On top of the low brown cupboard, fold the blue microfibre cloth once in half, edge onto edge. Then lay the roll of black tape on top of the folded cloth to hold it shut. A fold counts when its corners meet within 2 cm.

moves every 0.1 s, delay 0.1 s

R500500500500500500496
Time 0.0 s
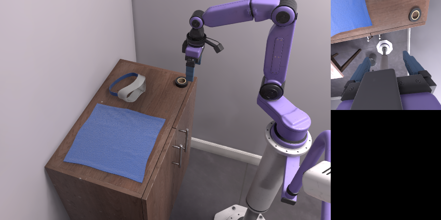C548 R526702488500600500533500594094e587625466

R496504493
R489511482500500500491
R482517471
R477521463500500500494
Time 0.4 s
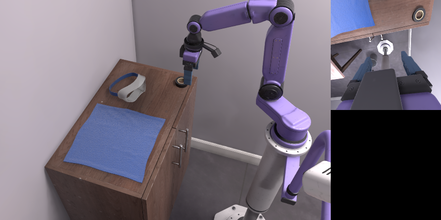C548 R522707481500600500533500594085e582625465

R474523459
R474524458500499500495
R474524459
R474524459500500501494
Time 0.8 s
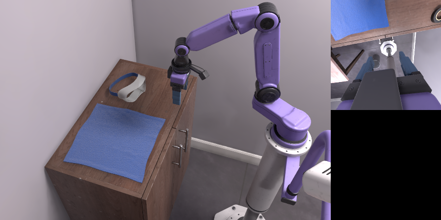C548 R510717463501600500532499595074e568627460

R474524459499500501500
R474524459499499500495
R474523459
R474523459500500501494
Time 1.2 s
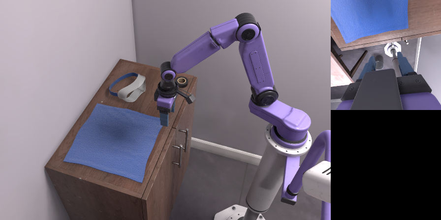C548 R499728445501600500532500595063e553632451

R474524459500500501500
R475524459500500500495
R474524459
R474524460499499501496
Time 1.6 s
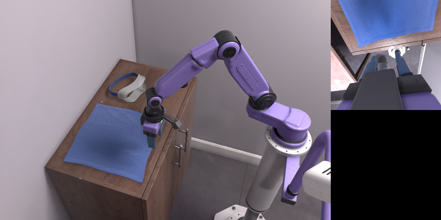C548 R487739427501600501532499595052e538640440

R475525460
R476528461
R479527467
R484523475
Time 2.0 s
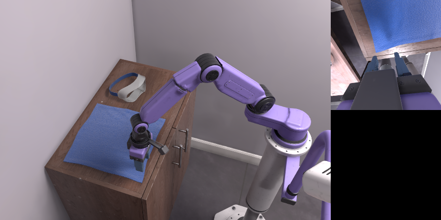C548 R477751410500600500531500595048e527652428

R490516485
R496507493
R499502499
R499500500
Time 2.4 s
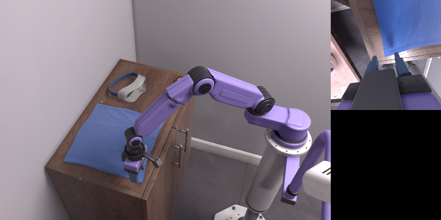C548 R474755406500600500531500595048e524656425

Re501503502
hold
hold
R501501500
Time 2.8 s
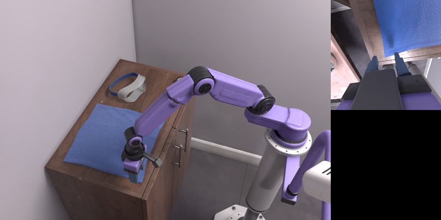C548 R474755406500600500531500595048e524656425

R501509501
R500517501
R500518501
R500515500
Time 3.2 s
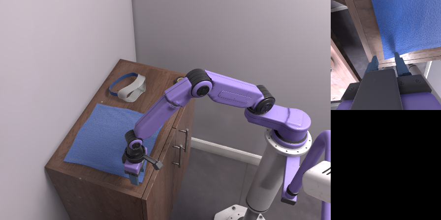C548 R474760407500600500531500595048e522659425

R500514500
R500512500
R500507500
hold
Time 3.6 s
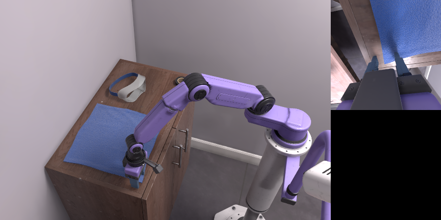C548 R474764407500600500531500595048e521662424

R500505500500500500500
hold
hold
R501504503499500500490
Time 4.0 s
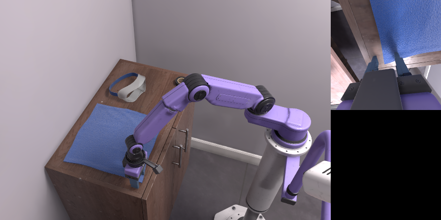C548 R474764407500600501531499595048e521662424

R502503506499500500479
R502503508
R503503507499500500468
R503503506
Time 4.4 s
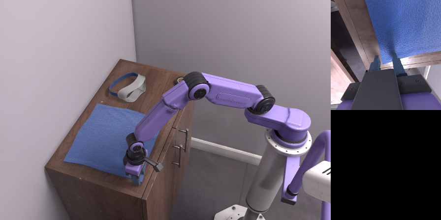C548 R475764410500600500532500595016e521661426

R503503505500500500492
R503503507500500500492
R503503506
R503503505500500499500
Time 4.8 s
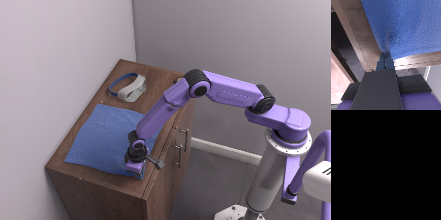C548 R475764411499600500531500595007e521660427

R502502502
hold
hold
R502490505
R504478510
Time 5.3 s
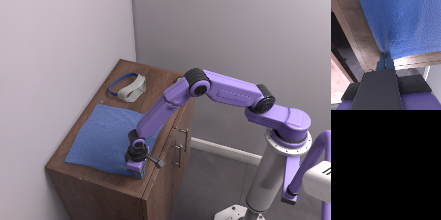C548 R476764412500600500531500595007e522659428

R505467517
R507463524500499500500
R510466532
R512473537
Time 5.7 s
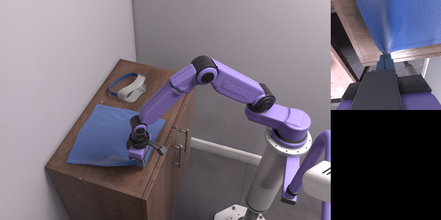C548 R478749421500600500530500595007e530648436

R513482541500499499500
R514490545
R514499546500499500500
R514505545
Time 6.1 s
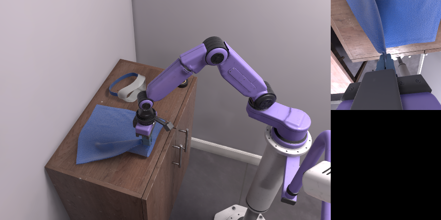C548 R484742439500600500529500596007e536642448

R514511545501499500500
R514515543
R511514534
R507511524
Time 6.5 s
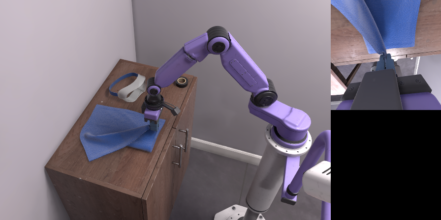C548 R491748458500600500528500596007e538643458

R504507513
R502503506
hold
hold
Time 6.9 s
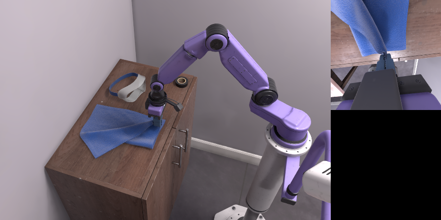C548 R492750463500600500528500596007e538643460

hold
hold
R502505508
R505512516
R506516519
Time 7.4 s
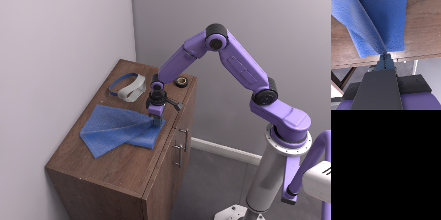C548 R493752467500600500528500596007e537644462

R505518516
R504519512
R502517507500499500540e495512508
R501510503500499500540
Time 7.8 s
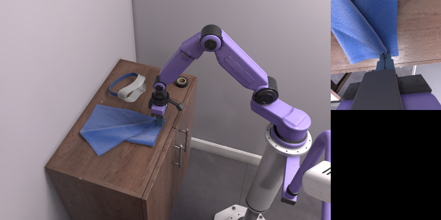C548 R495760472500600500528500596007e535649466

R500503501500500500540
R500500500500500500540
R500500500500500500523
hold
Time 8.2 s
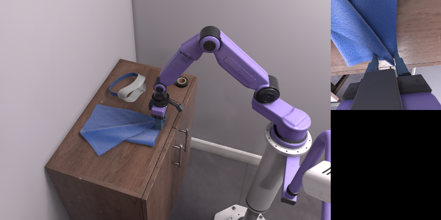C548 R495761472500600500527500596053e534650467

hold
hold
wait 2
R500486500
R498473499
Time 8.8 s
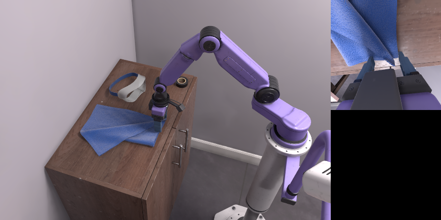C548 R495761472500600500527500596070e536648467

R492470495500496500500
R485474491500491500496
R479484488500487501500
R475494486499484501492
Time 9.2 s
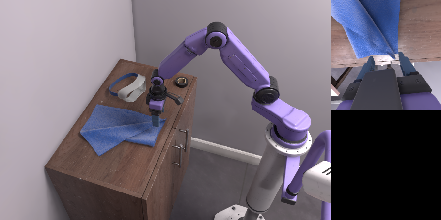C548 R490748470499600500519500598070e538645464

R473499484499483501500
R471500484500483502489
R471501483500482502500
R471501484500482501500
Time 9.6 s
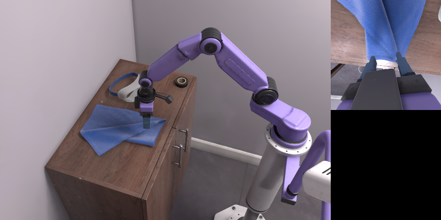C548 R478748463498600499493501600059e531650460

R471501484500483501500
R472501484500483502494
R472500483500482502500
R471500483499482501500
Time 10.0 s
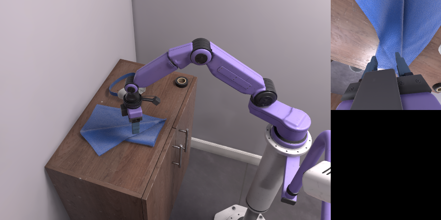C548 R465748456496600498466501594053e524657455

R472502484499483501500
R473503485500483502495
R472505484500485502500
R472507484500488501500
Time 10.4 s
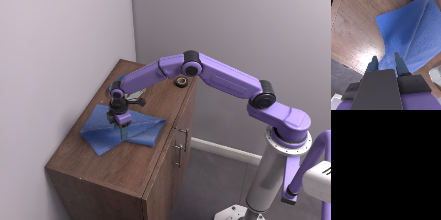C548 R453749449495600496442500582048e516667451

R474510485500493501500
R478511488500497501500
R487508493
R495503497
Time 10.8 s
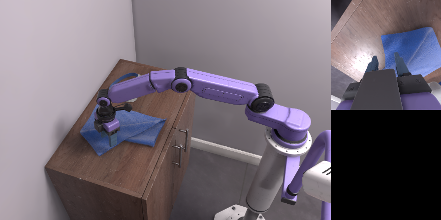C548 R442753443495600496435500576048e510679446

hold
hold
hold
R500509501
R499518501500501500500
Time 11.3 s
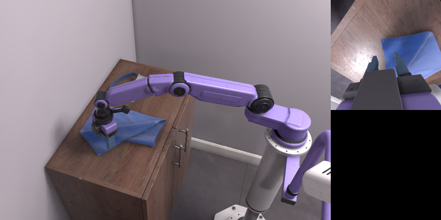C548 R442754442495600496435500576048e510680446

R499520501
R500517500
R500515500
R500512500
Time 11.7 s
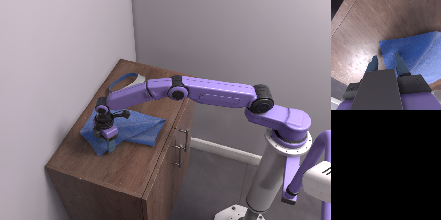C548 R442762443495600496436500577048e509685446

R500507500
hold
hold
R498503503500500500490
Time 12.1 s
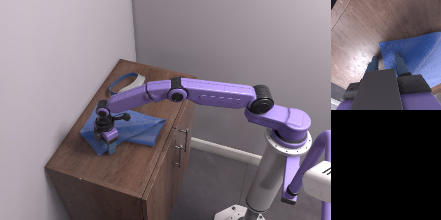C548 R442764443494600496436500577048e509685446

R497503505500500500479
R497503506
R497503504499500499486
R496503505
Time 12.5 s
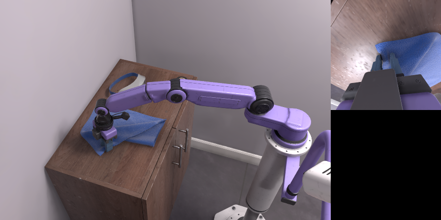C548 R440764445494600496436499577016e508688446

R497503505500500500492
R497503506500500500492
R497503505
hold
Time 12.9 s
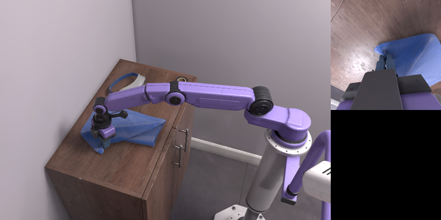C548 R438764447494600496436500577009e507691447

R500502502
R500502501
hold
hold
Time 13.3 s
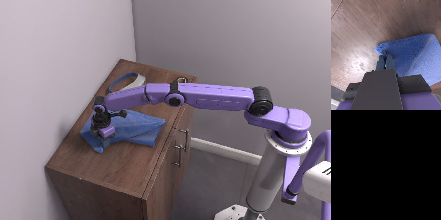C548 R438764447494600496436500577009e507692447

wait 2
R500489504500505501500
R499475508499510502500
R498468511499514504500
R498468514499516504500
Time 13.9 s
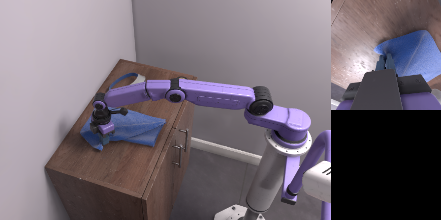C548 R438757449492600496444499583009e509683449

R498472517499518504500e509479511
R497478519499518504500
R497484521500518505500
R497489522500518505500
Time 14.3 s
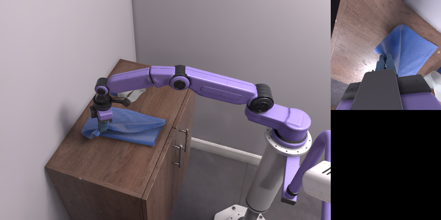C548 R437746457484599498468497595009e512675454

R497494524499518504500
R496498525499518504500
R496502526499518505500
R496506526499518505500
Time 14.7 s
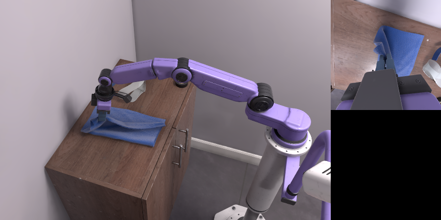C548 R435744467477597502496496600008e514673459

R496509527500518505500
R496511526500517504500
R497509522499514504500
R498507515499511503500
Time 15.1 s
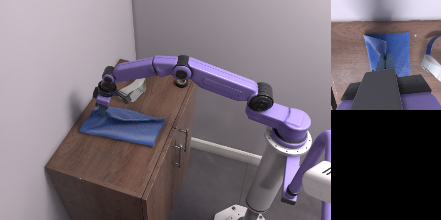C548 R434748479472596508522498597007e513676463

R499505510500507501500
R499502504
hold
hold
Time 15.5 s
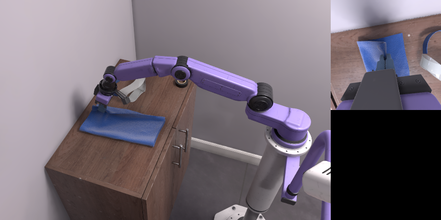C548 R433749482471595510531499595007e513677464

R500500500
R500502503
R499507510
R499513516
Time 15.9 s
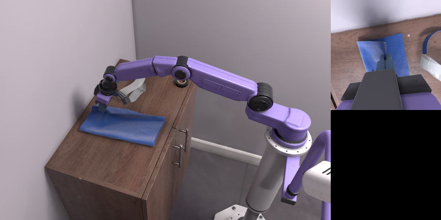C548 R433750483471595510530499595007e513679465

R499517516
R499518514
R499518510
R499516506500500501540
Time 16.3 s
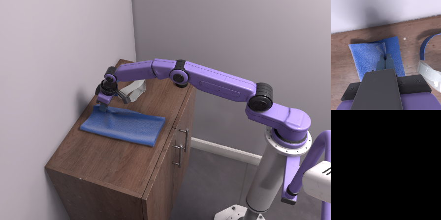C548 R433757490471595510530499595007e512687468

R499509502500500501540
R500502501500500500540
R500500500500500500540
R500500500500500500530
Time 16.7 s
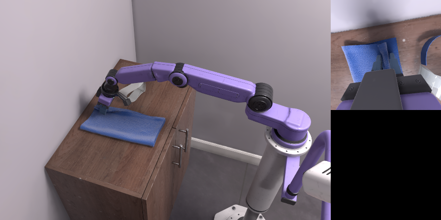C548 R433761491471595510530499595049e512688468

hold
hold
hold
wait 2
R504486498
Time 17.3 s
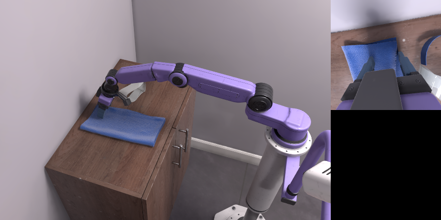C548 R433761491471595510530499595070e512688468

R509471497
R514460497
R520456499500500499504
R530465508499500498500
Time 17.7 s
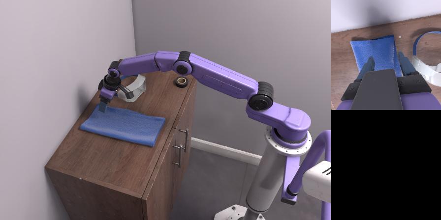C548 R438745490471595510530499595070e517670468

R540479519499500496507
R545490526498500494500
R545496527498499494510
R547499530498499494500e525484522
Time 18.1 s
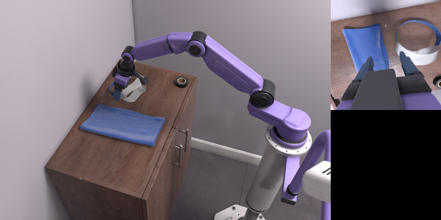C548 R457739500477597508530499595080e528656475

R547500529498500494503e525486522
R546500529498500494500
R546499529498499494504
R547499530498500494500
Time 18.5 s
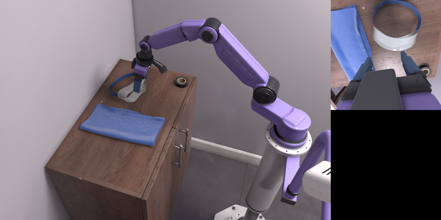C548 R478738512485599505529499596087e539650484

R546499529498500494503
R546499529498500494500
R546499529498500495503
R546501529499499495500
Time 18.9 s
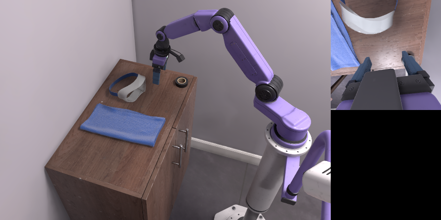C548 R498738525493600502529500596093e549646491

R545505528499499494500
R540517525499500495500
R535528522499500497500
R525530516
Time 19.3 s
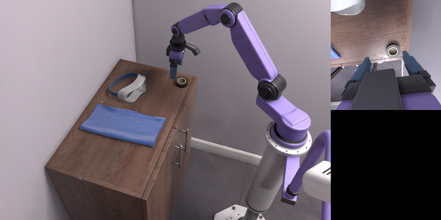C548 R516745536500600500528500596093e556648499

R515526510
R507516505
R503506502
hold
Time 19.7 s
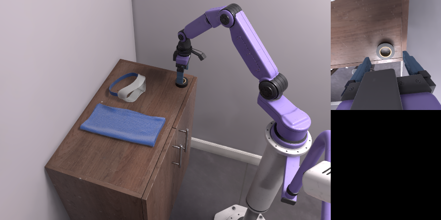C548 R520752539500600500528500596093e556651503

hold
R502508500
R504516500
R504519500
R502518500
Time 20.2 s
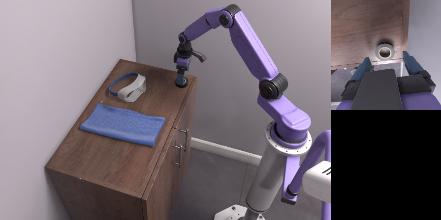C548 R521757539500600500528500596093e555653505

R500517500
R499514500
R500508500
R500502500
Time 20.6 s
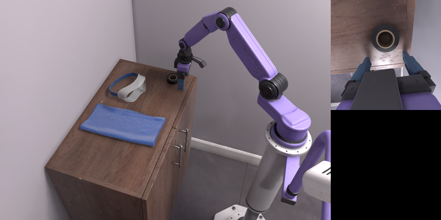C548 R522764539500600500528500596093e553657507

hold
hold
R498491501
R495481502
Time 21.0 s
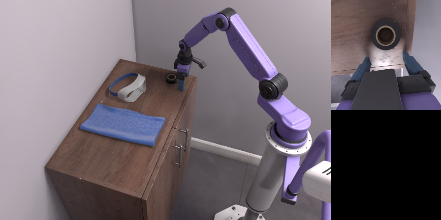C548 R521762539500600500528500596093e554656506

R485479507
R475483512
R475490512
R481496509
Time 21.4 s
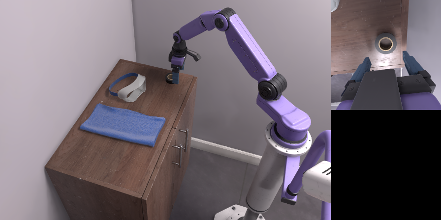C548 R513755543500600500528500596093e551657506

R489500505
R495500502
R499500501
hold
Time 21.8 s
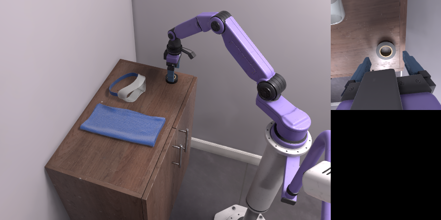C548 R510755545500600500528500596093e549659506

hold
R496509502
R492519504
R494521503
R498518501
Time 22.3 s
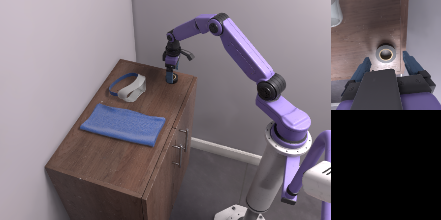C548 R508760546500600500528500596093e547665508

R500511500
hold
hold
hold
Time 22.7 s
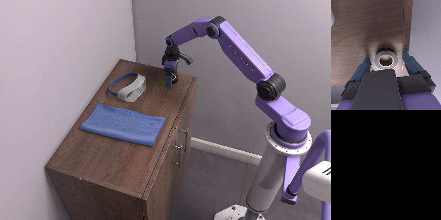C548 R508764546500600500528500596093e546666508

R500500500500500500460
R500500500500500500460
R500500500500500500460
hold
R500500500500500500462
hold
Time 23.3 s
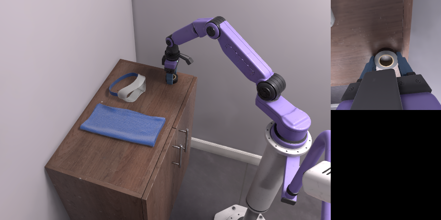C548 R508764546500600500528500596059e546666508

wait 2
R500492500
R500478500
R499464500
R499453498
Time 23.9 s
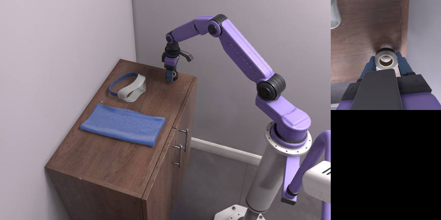C548 R507755546500600500528500596059e548661506

R492453489
R482464476
R474479464
R470491458
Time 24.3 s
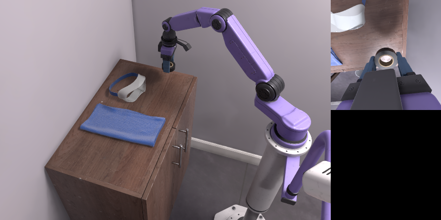C548 R500739536500600500528500596059e547652498

R467498455
R467499455e483501477
R468499455
R468499456
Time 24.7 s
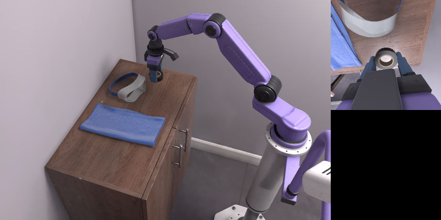C548 R486738517500600500528500596059e539652487

R467499454
R467500455
R467500455
R468499456
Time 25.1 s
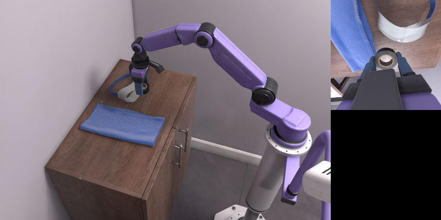C548 R471738497500600500528500596059e530655476

R468502456
R470507458
R476518467
R486532481
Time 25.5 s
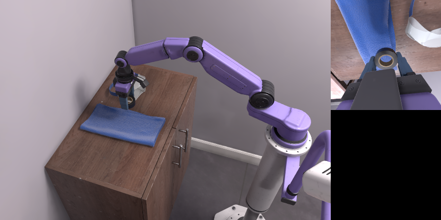C548 R459742479501600500528500596059e521663466

R494540493
R498539498
R499532499
R500522500
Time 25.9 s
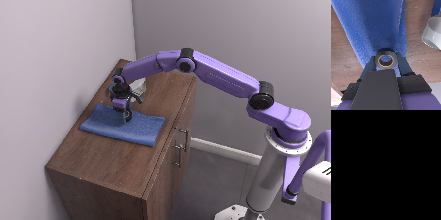C548 R457758477500600500528500596059e516671465

R500513500
hold
hold
hold
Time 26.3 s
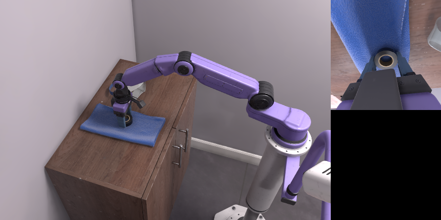C548 R457761477500600500528500596059e516673465

hold
R500500500500500500522
hold
hold
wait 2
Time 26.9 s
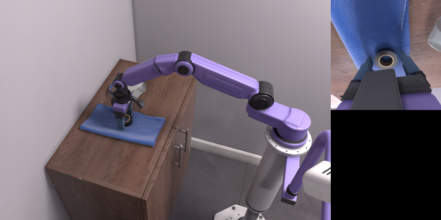C548 R457761477500600500528500596081e516673465

hold
R500494501
R500482500
R502468500
R505457498
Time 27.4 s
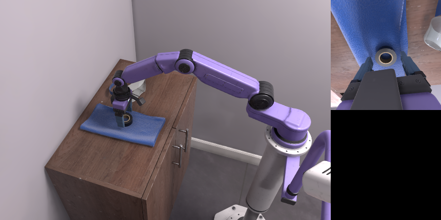C548 R457754477500600500528500596081e517668465

R511453496
R517454494e523467498
R519461494
R516470495
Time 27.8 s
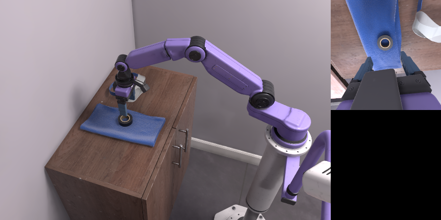C548 R464734475500600500528500596081e526654464

R510481496
R505491498
hold
hold
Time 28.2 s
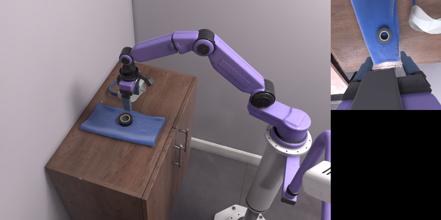C548 R467729474500600500528500596081e530650463

hold
hold
hold
hold
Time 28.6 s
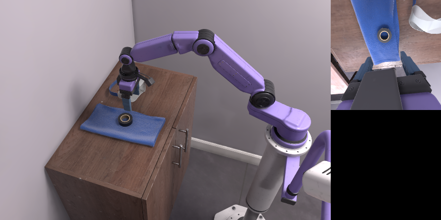C548 R466729474500600500528500596081e529650463

hold
hold
hold
hold
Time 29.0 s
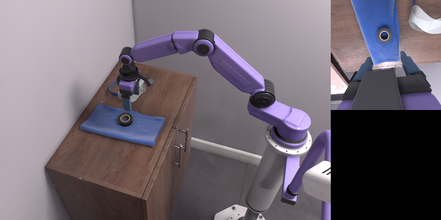C548 R466729474500600500528500596081e529650463

done
